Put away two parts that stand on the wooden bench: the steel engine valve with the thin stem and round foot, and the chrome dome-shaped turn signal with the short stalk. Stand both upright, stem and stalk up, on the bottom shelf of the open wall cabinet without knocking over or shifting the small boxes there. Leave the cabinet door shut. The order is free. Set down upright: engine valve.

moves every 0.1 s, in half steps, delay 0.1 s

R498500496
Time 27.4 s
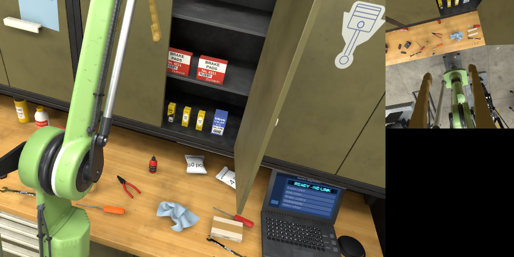C537 R473574429500600500597500475096e451606341

R498504496e514516556
R500516497e515530555
R501532496e513544554
R501546496e511550540
R498552496e507550532
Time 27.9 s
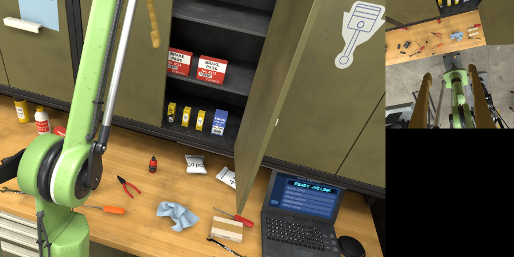C537 R473580429500600500597500475096e451609340

R498546496e510550541
R498542496e512550548
R500538497e513552554
R499534494e516554563
R500526497e521558584
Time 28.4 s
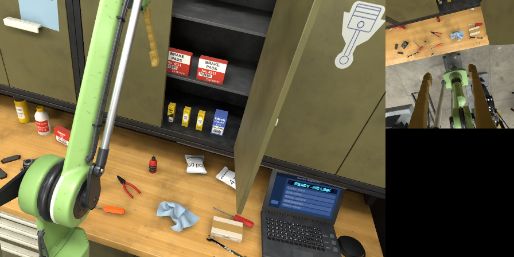C537 R473592429500600500597500475096e450620337

Re519540577
hold
hold
hold
hold
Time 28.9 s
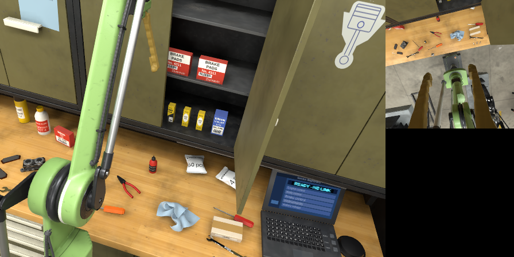C537 R473594429500600500597500475096e451626342

R491518499503502500460
R482536497507504497460
R477544494510506497460
R476552500511506498500
R472568505514508498460
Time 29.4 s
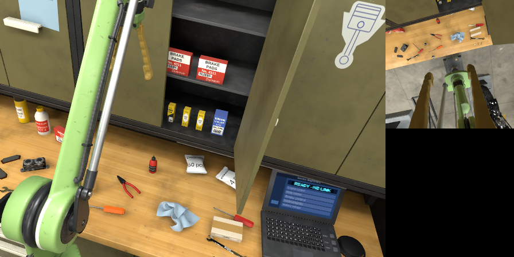C537 R469602430502600504596499472086e448624327

R461580499515510496500
R456590500516510494500
R458598504516510494500
R458600504518512496500
R454600502519512494500
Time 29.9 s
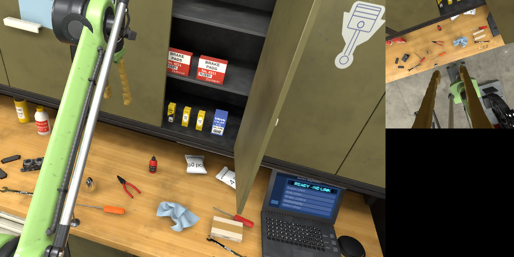C537 R460626431508598517593499463050e444626297

R454598502517510493500
R456600503516510494500
R456598503516512494500
R456598503516512494500
R453598503517512493500
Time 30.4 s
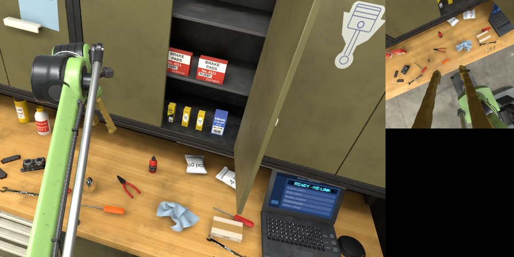C537 R448653433517594531589499453050e451632276

R454600502516512492500
R454600502515510493500
R456600503515510493500
R454598502514512490500
R454598502514512490500
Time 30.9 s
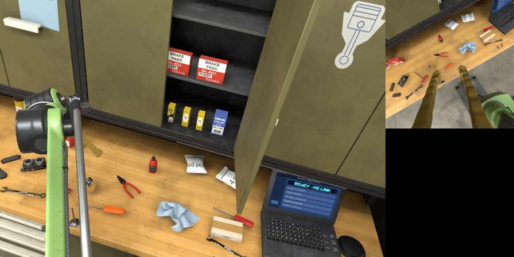C537 R437680435528586542583500444050e463636269

R453600503513510492500
R456600500513510492500
R454598502511512491500
R453600503513512489500
R456600503513510489500
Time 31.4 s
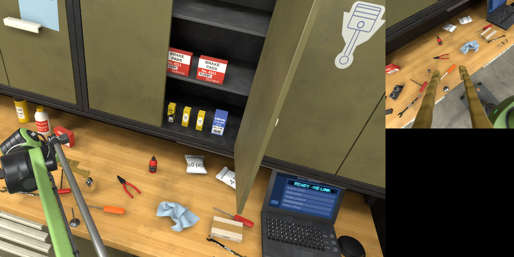C537 R426706436542577549576500436050e471633279

R456598500513510489500
R456598500510512490500
R454598502510512490500
R457592501509512491500
R460586501509510491500
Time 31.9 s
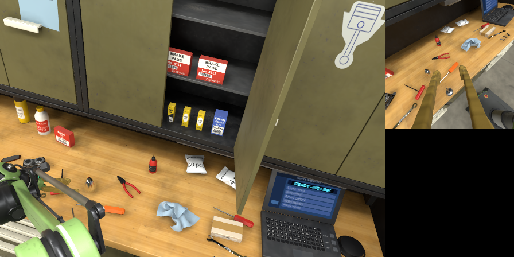C537 R415733437555565553570500428050e461626304

R463580503507510490500
R464576502506510492500
R466574500506508492500
R468572500506508492500
R467570501506510492500
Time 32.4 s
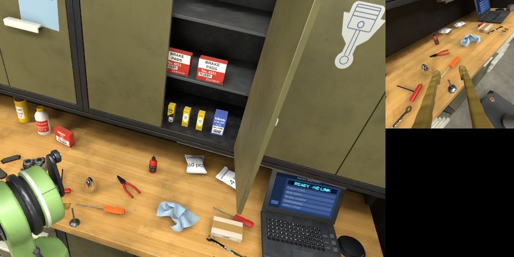C537 R406754438564554554564500423050e435625331

R468566500506510492500
R471558499505508493500
R478546499503506495500
R488526499
R494510498498502499500
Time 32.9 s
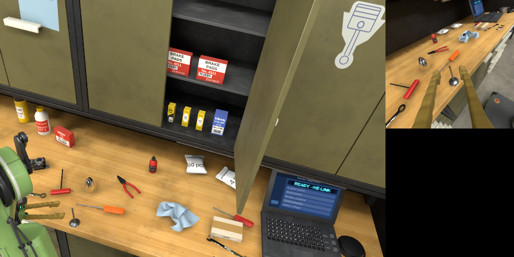C537 R399769439571547552559501419050e410633350

hold
hold
hold
hold
hold
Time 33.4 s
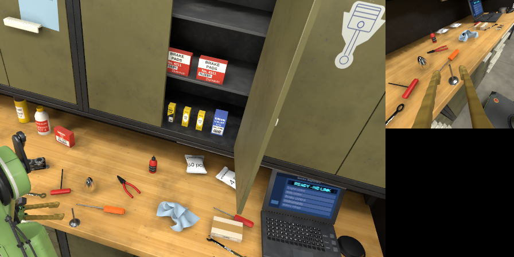C537 R399770439572547551558500419050e408634352

hold
R498496496
R496496495
hold
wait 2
R513518509
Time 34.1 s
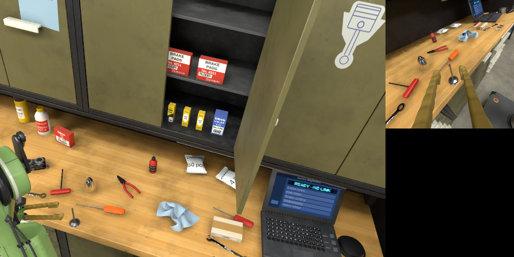C537 R399769439572547551558500419050e409634351

R528536520501500498500
R537544527
R537540527
R535532523
R526522519
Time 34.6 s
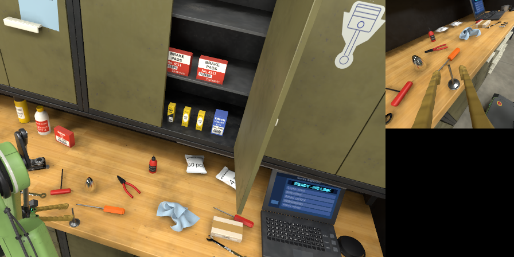C537 R407779445572546552558500419050e404638360

R514510508
R504502501
hold
R500498497502500501460
R498498496502500501460
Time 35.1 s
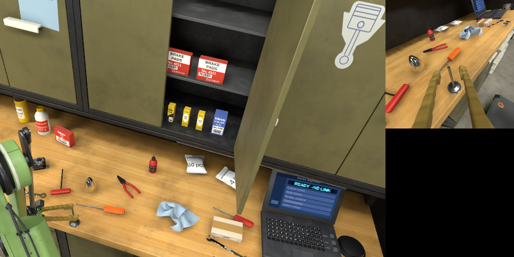C537 R410781447572546552558500419050e404640364

R498498496500500500460
R498498499500500500460
R498498499500500500462
hold
hold
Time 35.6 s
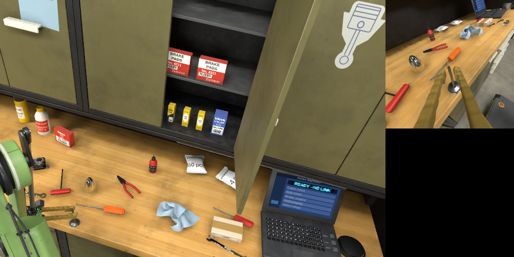C537 R410781447572547552558500419016e404639363

hold
hold
hold
hold
hold
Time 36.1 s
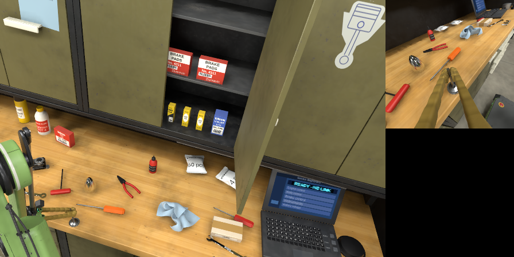C537 R410781447572547552558500419001e404639363

R500494497
R501470498
R506444499
R519428501500498500500
R531428508501494498500
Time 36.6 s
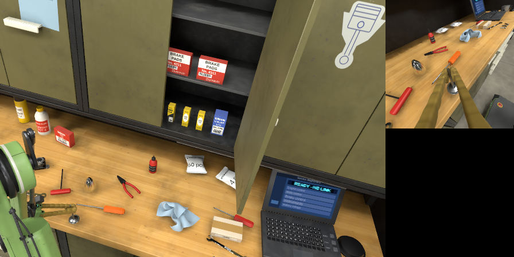C537 R411773447572547551558500419000e409636359

R535440510502492497500
R531458508504492498500
R517478504
R506492499
hold
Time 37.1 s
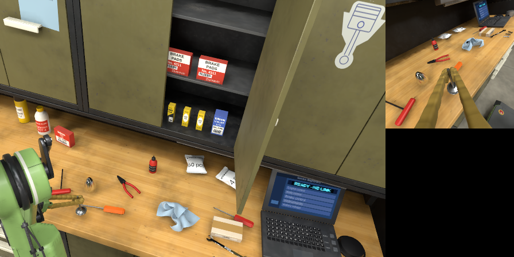C537 R418762449569546555562501421000e423629347

hold
R525476506500496500500
R551452514498492499500
R573434518500488500500
R577428523502486497500
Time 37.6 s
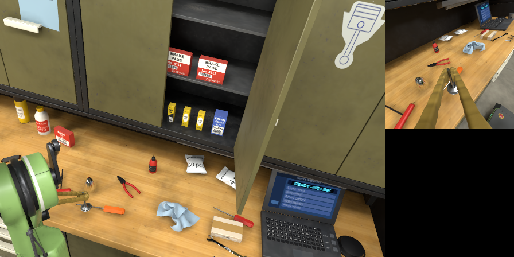C537 R425756452568547557564499424000e429627343

R579426524504486498500
R581424524504486498500
R580424523504484498500
R581424524505484496500
R581424524505486496500
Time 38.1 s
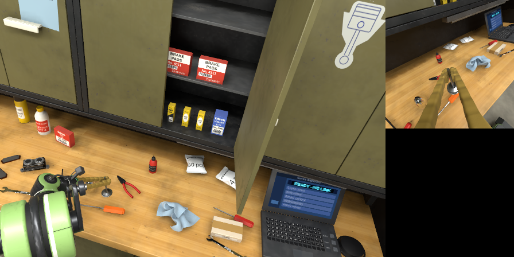C537 R446738459560547565574500432000e448624317

R580422523505486496500
R579422524502486497500
R580424523502486497500
R580424523504486498500
R580424523505488496500
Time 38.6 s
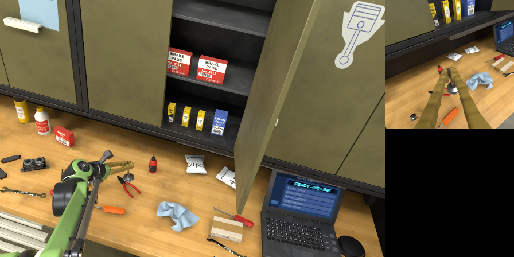C537 R467720466552546572582500442000e451627293

R581422524505488496500
R580424525504488498500
R581422524504486498500
R581422524504486498500
R581424524504488498500
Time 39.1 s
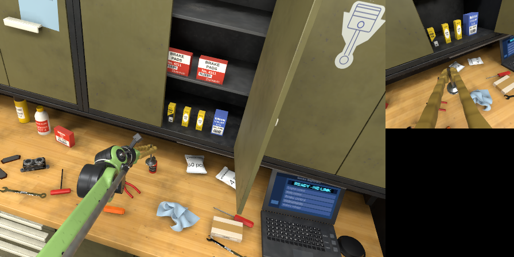C537 R488701473542544579588500453000e443629283

R581424524504488498500
R581424524504488498500
R581424524502488497500
R580424523502488497500
R579426524504488498500
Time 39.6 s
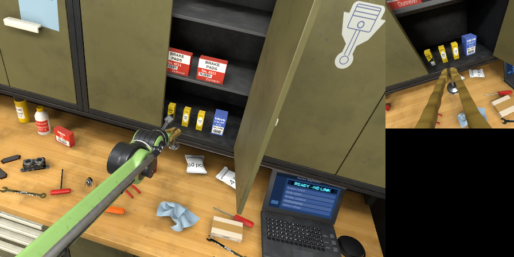C537 R509682480533543584593500464000e435628289

R580426523503486500500
R577430523503486500500
R562440517504490498500
R543456511504494498500
R524474505
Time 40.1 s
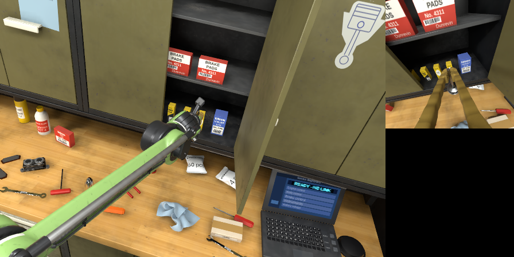C537 R528665487524541588597500474000e435625303

R511486498500498500500
hold
hold
hold
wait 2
R501496496
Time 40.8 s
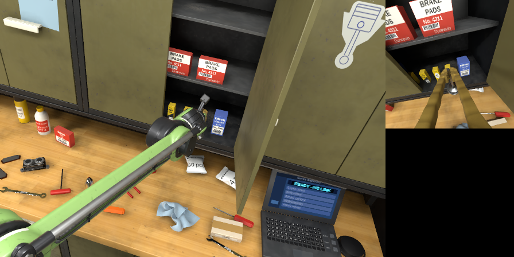C537 R530663487523541588597500475000e436625305

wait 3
R511494530510500497500
R521492564516500494500
R526494587521500495500
R524492591523500495500
R525488589523500495500
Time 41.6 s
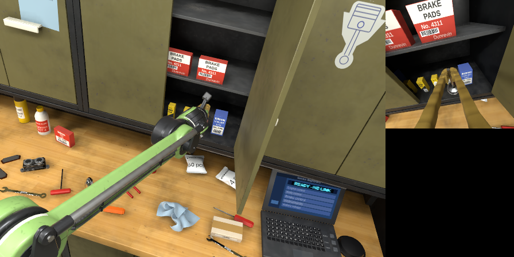C537 R533662499524532592597500475000e442624313

R526492590521498495500
R523492588518498496500
R521494581512500497500
R520508576
R518524564500500500500
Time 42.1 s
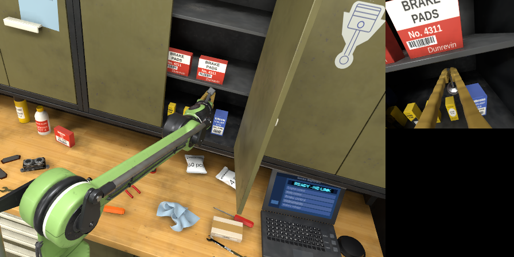C537 R540661523524516596597500475000e454625333

R513540547493500503500
R510552531488500503500
R508558523485500504500
R508558523482500504500
R507548525482500504500
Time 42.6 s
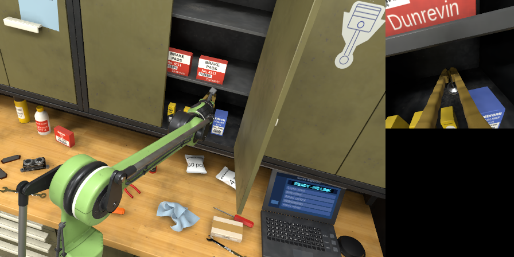C537 R543673536524522594597500475000e460627347

R508538523482500504500
R509530521481500506500
R508526520479500505500
R506524519482500504500
R505524521486500502500
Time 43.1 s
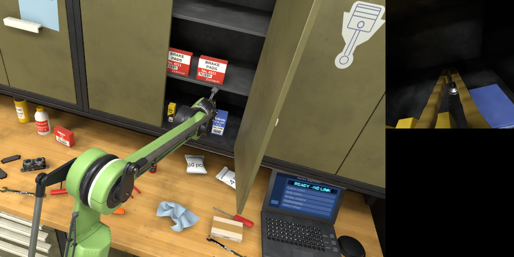C537 R545684543523539589597500475000e465630355

R504524518490500503500
R502520514494500501500
R501510506
R500502500
hold
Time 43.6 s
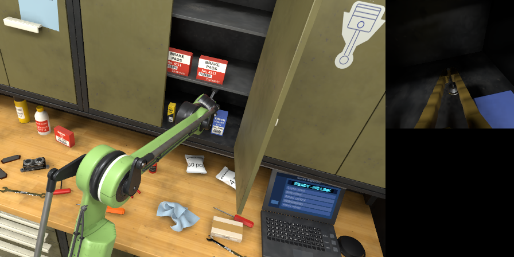C537 R546690548522546586597500475000e467633362

hold
R500500497499500502520
R499498494502500501500
R493482473506500499500
R486464448508498499500
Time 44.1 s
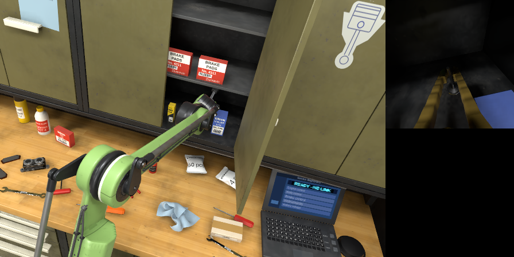C537 R546690547522546586597500475015e467633362

R480452424508498499500
R479452416508500499500
R476452407
R474452398500500500500
R475462394
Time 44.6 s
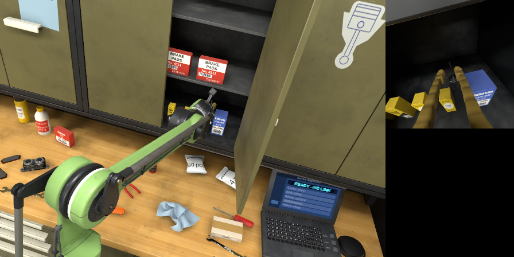C537 R540679526522541588597500475026e459627343

R474474393496498502500
R467484391493500503500
R461496393492500501540
R444520410492500501540
R430540430490500503540
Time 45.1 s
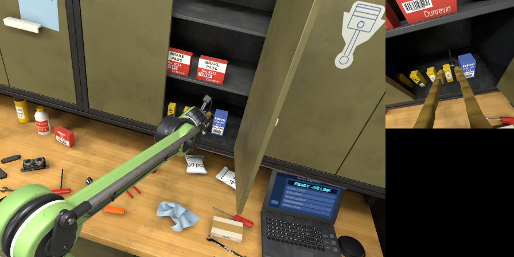C537 R532675499522546586597500476026e446624319

R418556456492500501540
R414564473492500501540
R412570482493498503540
R413570487493498503538
R412570489493498503500
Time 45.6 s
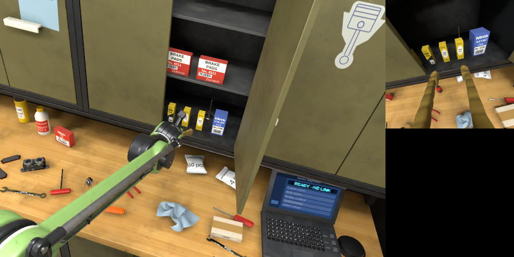C537 R510691491521551583597500475064e439625305

R412570489493500503500
R413570487493500503500
R413568487493498503500
R412570486493498503500
R412570489493498503500
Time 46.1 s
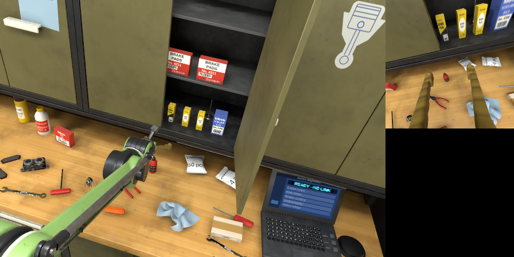C537 R487710488521555581597500475088e441625302

R412570489493498503500
R412570489490498503500
R412570489
R410570488493500503500
R412570486492500504500
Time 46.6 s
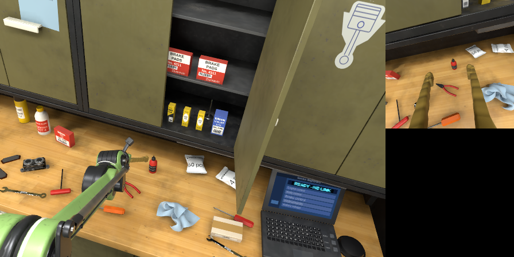C537 R464730486520559578597500475088e445624306

R410570488492498504500
R412570489493498503500
R410570488492498501500
R410570488490498503500
R410570488492498504500
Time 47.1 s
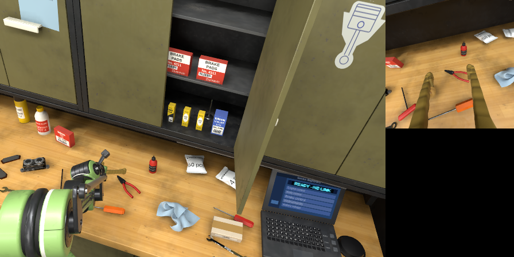C537 R441749483519563575597500475088e446624321

R412572489492498504500
R412572489490500503500
R412570489490500503500
R412568489
R428556490493498503500
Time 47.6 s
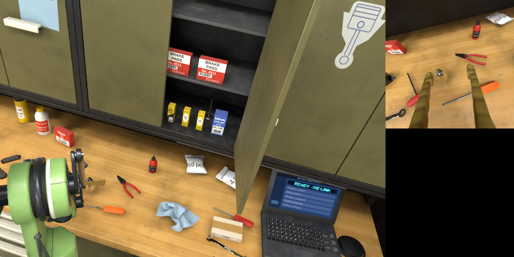C537 R419768480518567572597500475088e439626341

R449540493493498503500
R472522495
R487508498
hold
R500498497
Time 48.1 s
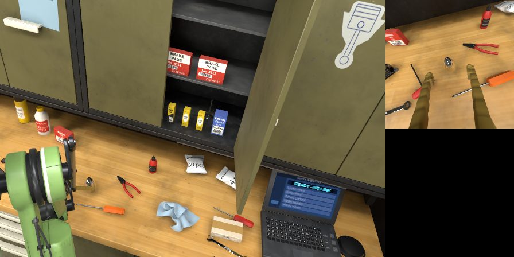C537 R409775479517569570597500476088e432629352

hold
hold
hold
hold
hold
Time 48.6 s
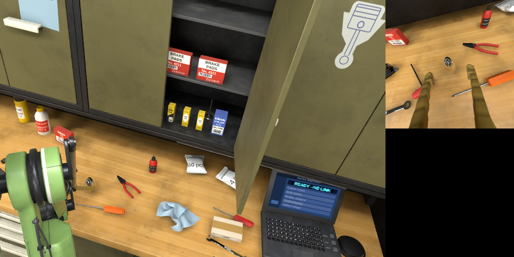C537 R409776479517570570597501476088e432629352

R497498498
hold
hold
hold
R501516516
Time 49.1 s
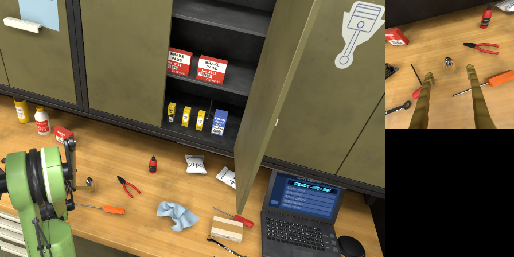C537 R409776479517570570597501476088e432629352

R503538534
R503552547
R505552545
R505546541
R508540537
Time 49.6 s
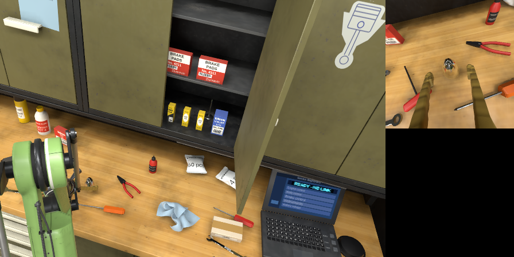C537 R410787489517569570597501476088e427634366

R508532530
R505524523
R502514514
hold
hold
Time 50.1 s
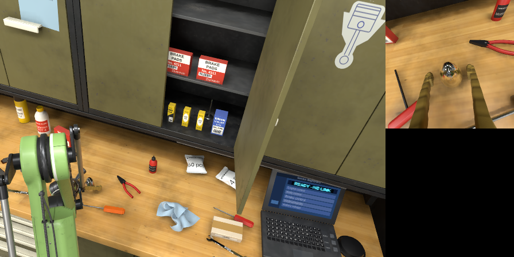C537 R412794496517570570597500476088e425640378

R497498498500500500460
R498498499501500498460
R500498497501500498460
R500498497500500500460
R498496499500500500460
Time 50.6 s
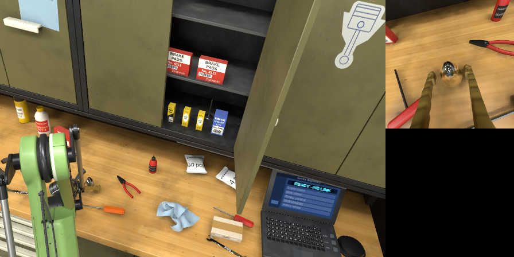C537 R412794496517569570597500476071e424640378

R498496499500500500460
R498498499500500500460
R500498497500500500490
R500498497500500500490
R500498497500502500490
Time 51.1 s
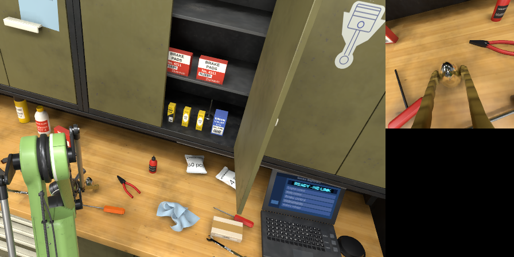C537 R412794496517569570597500476055e425640378

R500494497
R500470497
R504442498
R515424496
R527422497504500498500
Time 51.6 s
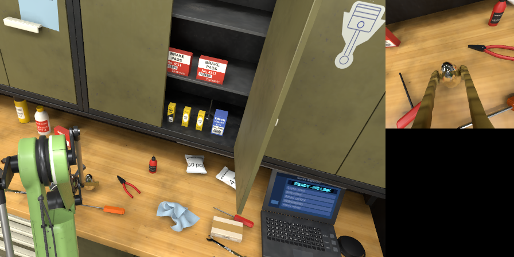C537 R413786496518570569597500475055e427637372

R531436498506500499500
R527454497506500499500
R517476497
hold
R498496496
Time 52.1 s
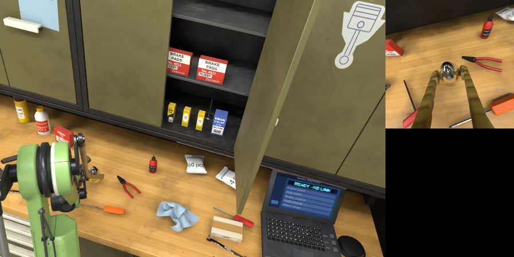C537 R419774496518568571597500475055e433631360

hold
hold
hold
R524470497503500500500
R548440498506500499500
R565420495507500500500
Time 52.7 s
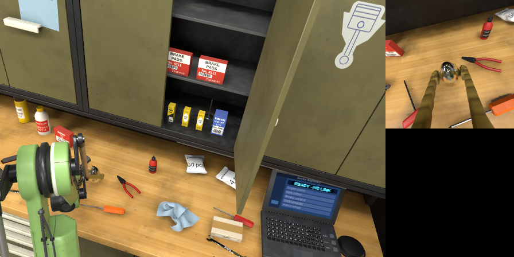C537 R420773496519568571597500475055e434630358

R570414496510502497500
R574412496510502497500
R575410495510502497500
R574410496510502497500
R572410495510504497500
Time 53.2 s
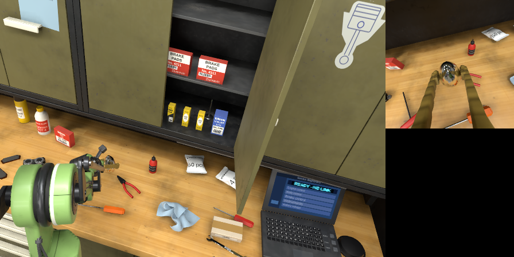C537 R439751495519564575597501475055e443625336

R572410495511502495500
R572412495511502495500
R574412496508502496500
R574410496508504496500
R574410496510504497500
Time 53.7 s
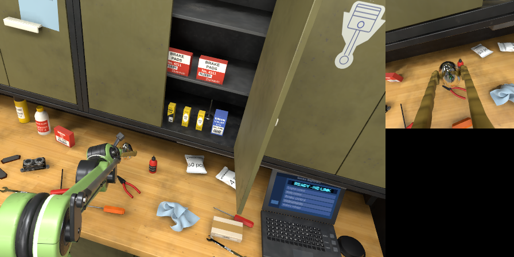C537 R459728495521559578596500474055e446624316

R572412495510502497500
R572412495510502497500
R572412495510502497500
R574410496510502497500
R574410496510502497500
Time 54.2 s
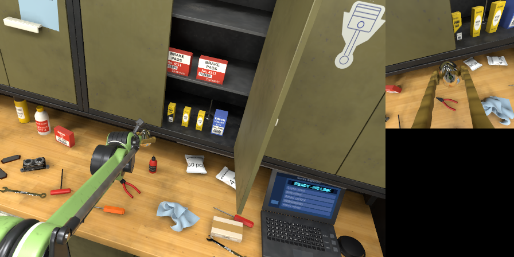C537 R478706495523553581596501472055e444625304

R574410496508504496500
R574412496508504496500
R572412495510502497500
R571416494510502497500
R558430495508502496500
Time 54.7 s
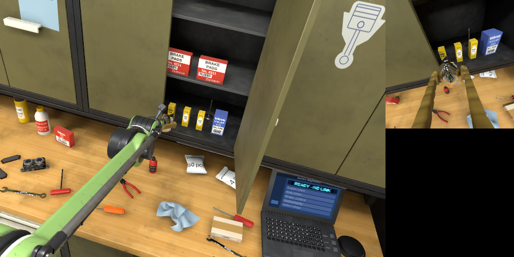C537 R498683494525548584596501471055e440625300

R542448496
R522470496504502498500
R510484497
hold
hold
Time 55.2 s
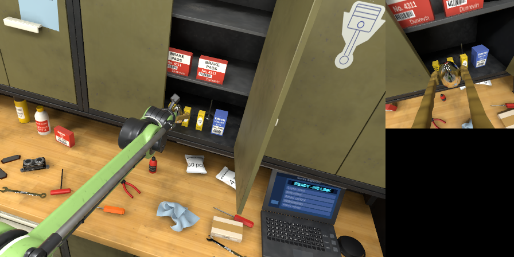C537 R507672494527544586595500470055e439626300

hold
R509496529503500500500
R520494561
R528496584503500500500
R529494587504500498500
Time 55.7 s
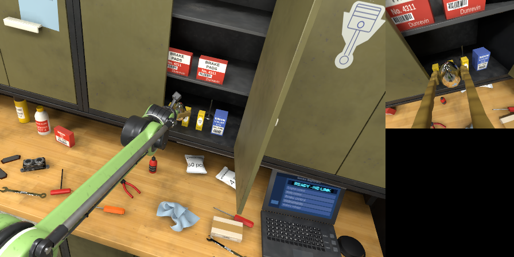C537 R509671500527543586595500470055e441625307

R527492583507500497500
R529494587
R530494588506500499500
R528494584
R524506576
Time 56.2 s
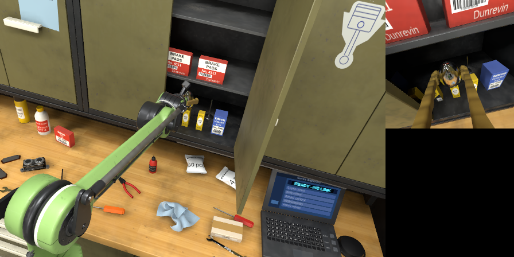C537 R517671524528539588595500470055e450624329

R521520567500500500500
R517532549497500500500
R512542538493500503500
R510546531490500503500
R509544529490500503500
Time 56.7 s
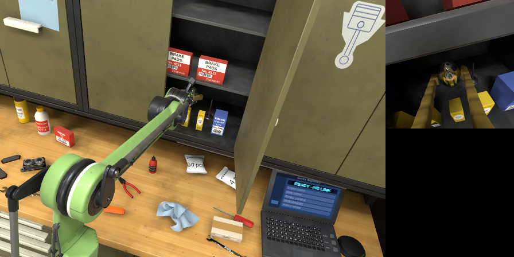C537 R523678541527541587595500470055e456627347

R508542520488500503500
R505536513485500504500
R503530507484500506500
R502526504484500506500
R500524503484500506500
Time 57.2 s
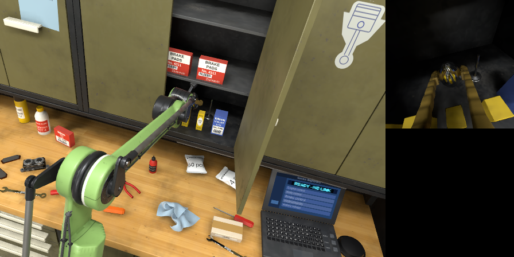C537 R524689547526552582595500470055e459630356

R502522501484500506500
R500522503484500506500
R502522501485500504500
R502524504485500504500
R503526510488500503500
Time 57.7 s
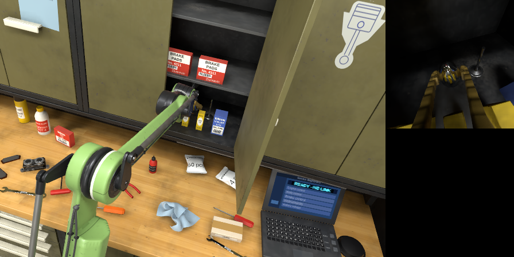C537 R525696548523564573595500470055e461632363

R503524512492500504500
R503518512496500502500
hold
hold
R500498497
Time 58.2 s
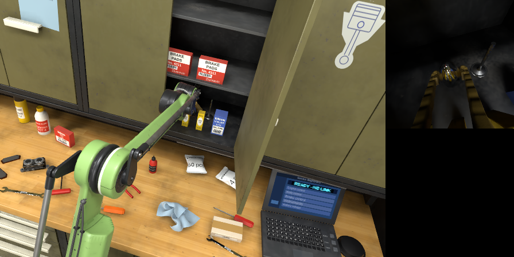C537 R526702551522570568595500470055e463635369

hold
R500498497500500500515
hold
hold
hold
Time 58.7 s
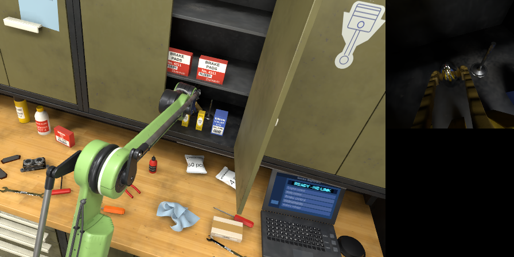C537 R526702551522569569595500470055e463635369

hold
hold
R500494497
R496476485507500497500
R493456475512498497500
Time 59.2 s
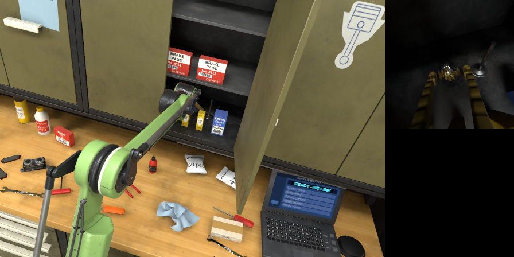C537 R526702551522569569595500470070e463635369

R493448473519498494500
R496454482522500493500
R495456489525500493500
R494450484525500493500
R490440466523500492500
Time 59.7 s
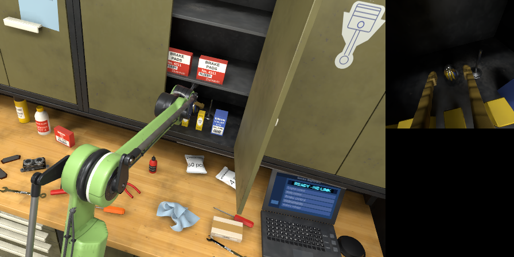C537 R524691547524556579595500470070e460630358

R484432447522500493500
R477432422516500494500
R475442408510498497500
R473462397503496500500
R474480388499496502500
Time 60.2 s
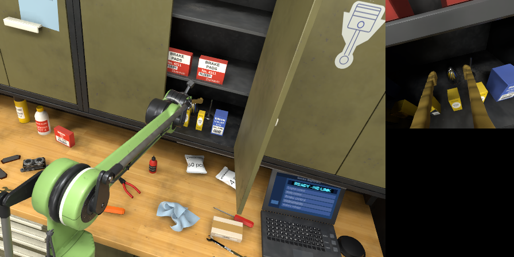C537 R520676532527542587596500471070e453625338

R478492386497496500500
R482496384496494499460
R497502384496494502460
R514508387496496502460
R532518393497498500460
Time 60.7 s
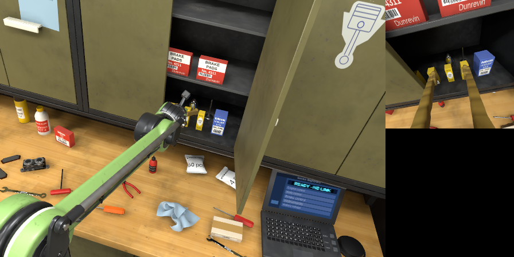C537 R515674502523544587597500475063e443624312

R548524399497500500465
R561530404
R566530412500500500500
R560524427
R545518444
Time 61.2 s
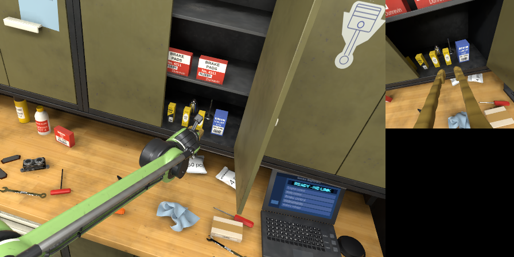C537 R528681477521545587597500476020e432626301

R525510469
R509504487
hold
hold
R509520470504498498480
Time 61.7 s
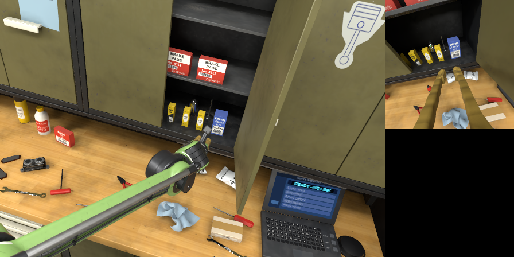C537 R534684470521545587597500476020e430626301

R519546442510494497500
R526562423514492498500
R528568419514490498500
R528572417514490498500
R529572415514492498500
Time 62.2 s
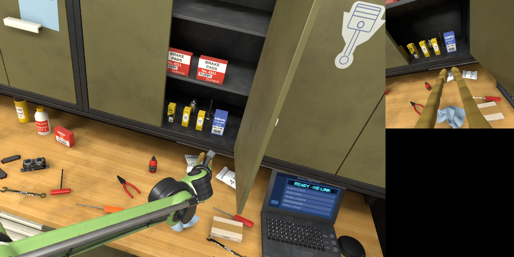C537 R538696457517536592598500481006e427627303

R529572415511492498500
R529572415511490498500
R530574416513490499500
R534572418513490499500
R541564426510486500500
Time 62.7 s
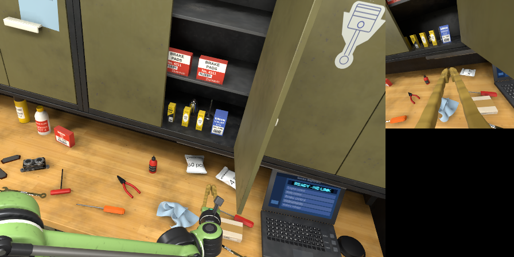C537 R545715435510522597599500490000e436624315

R552554434507480500500
R566540449504476501500
R578526463502470501500
R586514473499464502500
R596504480497462500500
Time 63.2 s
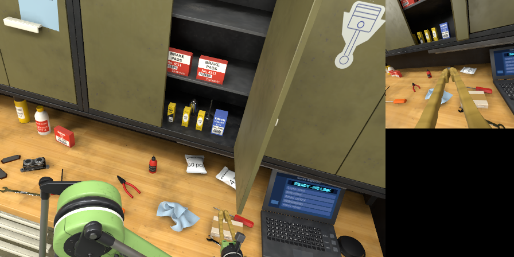C537 R559727420493514599600499507000e470626326

R591480486496464499500
R568442494493470500500
R543410499491478499500
R519392504492486497500
R500392507492492497500
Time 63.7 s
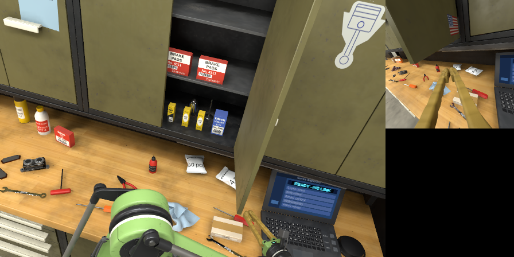C537 R579718417465519592593500536000e489631329

R474406509492494497500
R451432510
R436466513500500500500
R425488523
R416496538
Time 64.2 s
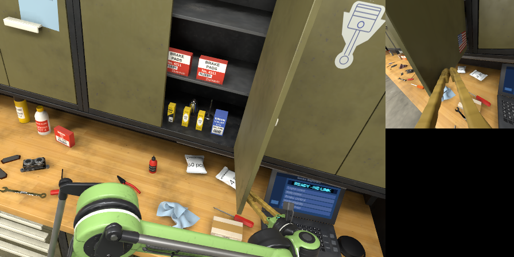C537 R572698421461525588591500540000e473627326

R414498554
R417500568
R421500579
R428500586
R432498589
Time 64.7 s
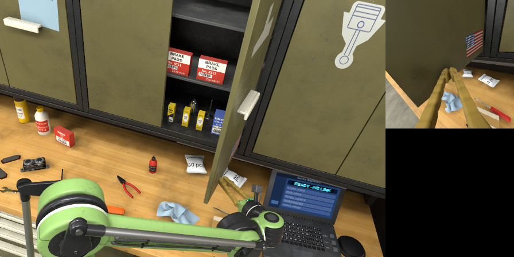C537 R550698436461525589591500540000e458624325

R427498585
R422500585
R423500583
R430498588
R438498593
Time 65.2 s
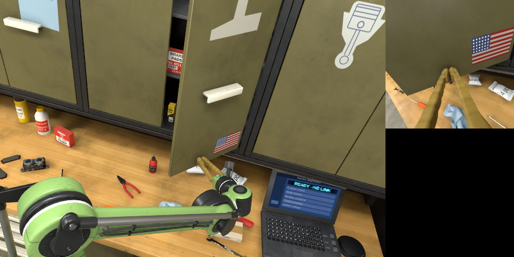C537 R531698460461525589592501540000e452624324

R448498600
R460498601
R471498600
R483498596
R493498586500500500500
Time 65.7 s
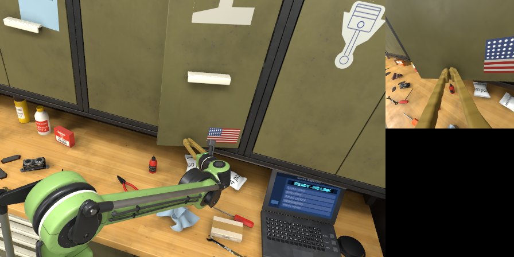C537 R518698486461525589592500540000e456625330

R497498569
R501498547
R502498521
hold
hold
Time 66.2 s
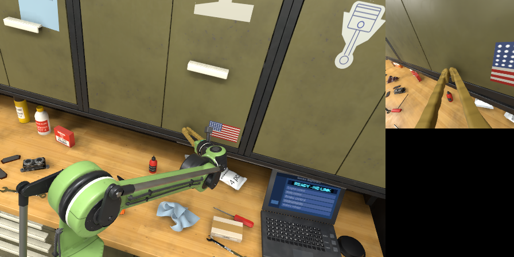C537 R517698502461525588591500541000e462626339

R501498498
hold
R501498498
hold
hold
hold
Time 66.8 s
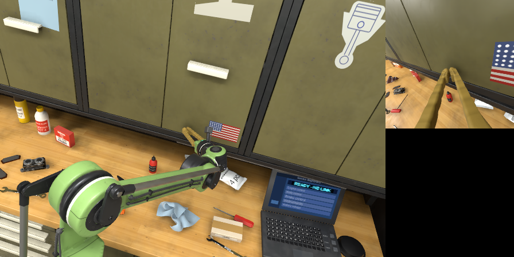C537 R518699502461525589592500540000e462626339

R506492467500500500540
R512488435501500498540
R515484410501500498540
R516486408500500500540
R514490422502500501540
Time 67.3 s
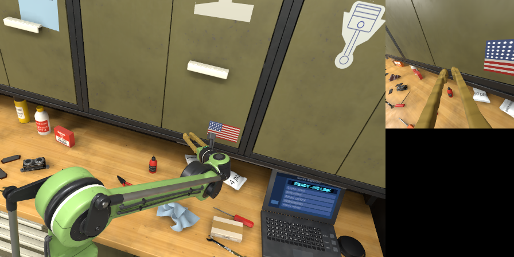C537 R520697489461525589592500540013e458625333

R509490440502498501540
R505494469500498500540
R504496488500500500535
R501498496500500500500
hold
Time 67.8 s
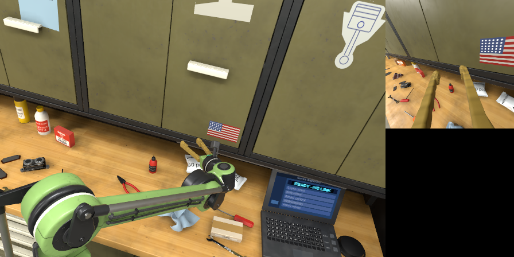C537 R522696479461524589592500540058e454624327

hold
hold
R498496496
R498496496
hold
hold
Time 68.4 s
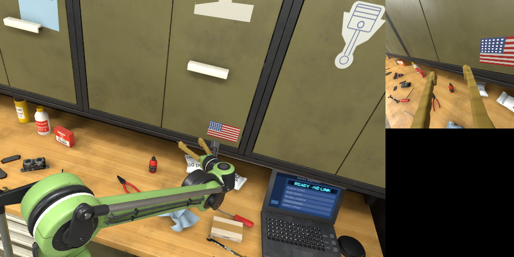C537 R522696479461524589591500540070e454624327

hold
hold
hold
hold
hold
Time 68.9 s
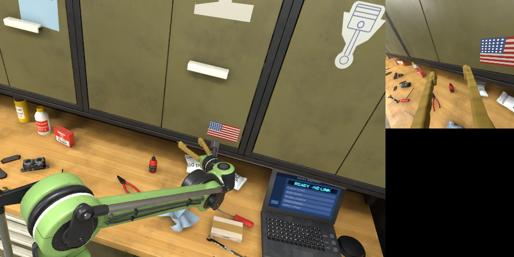C537 R522696479461524589591500540070e454624327

hold
hold
hold
hold
hold
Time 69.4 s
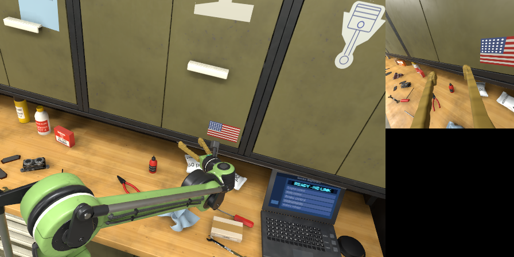C537 R522696479461524589591500540070e454624327

done
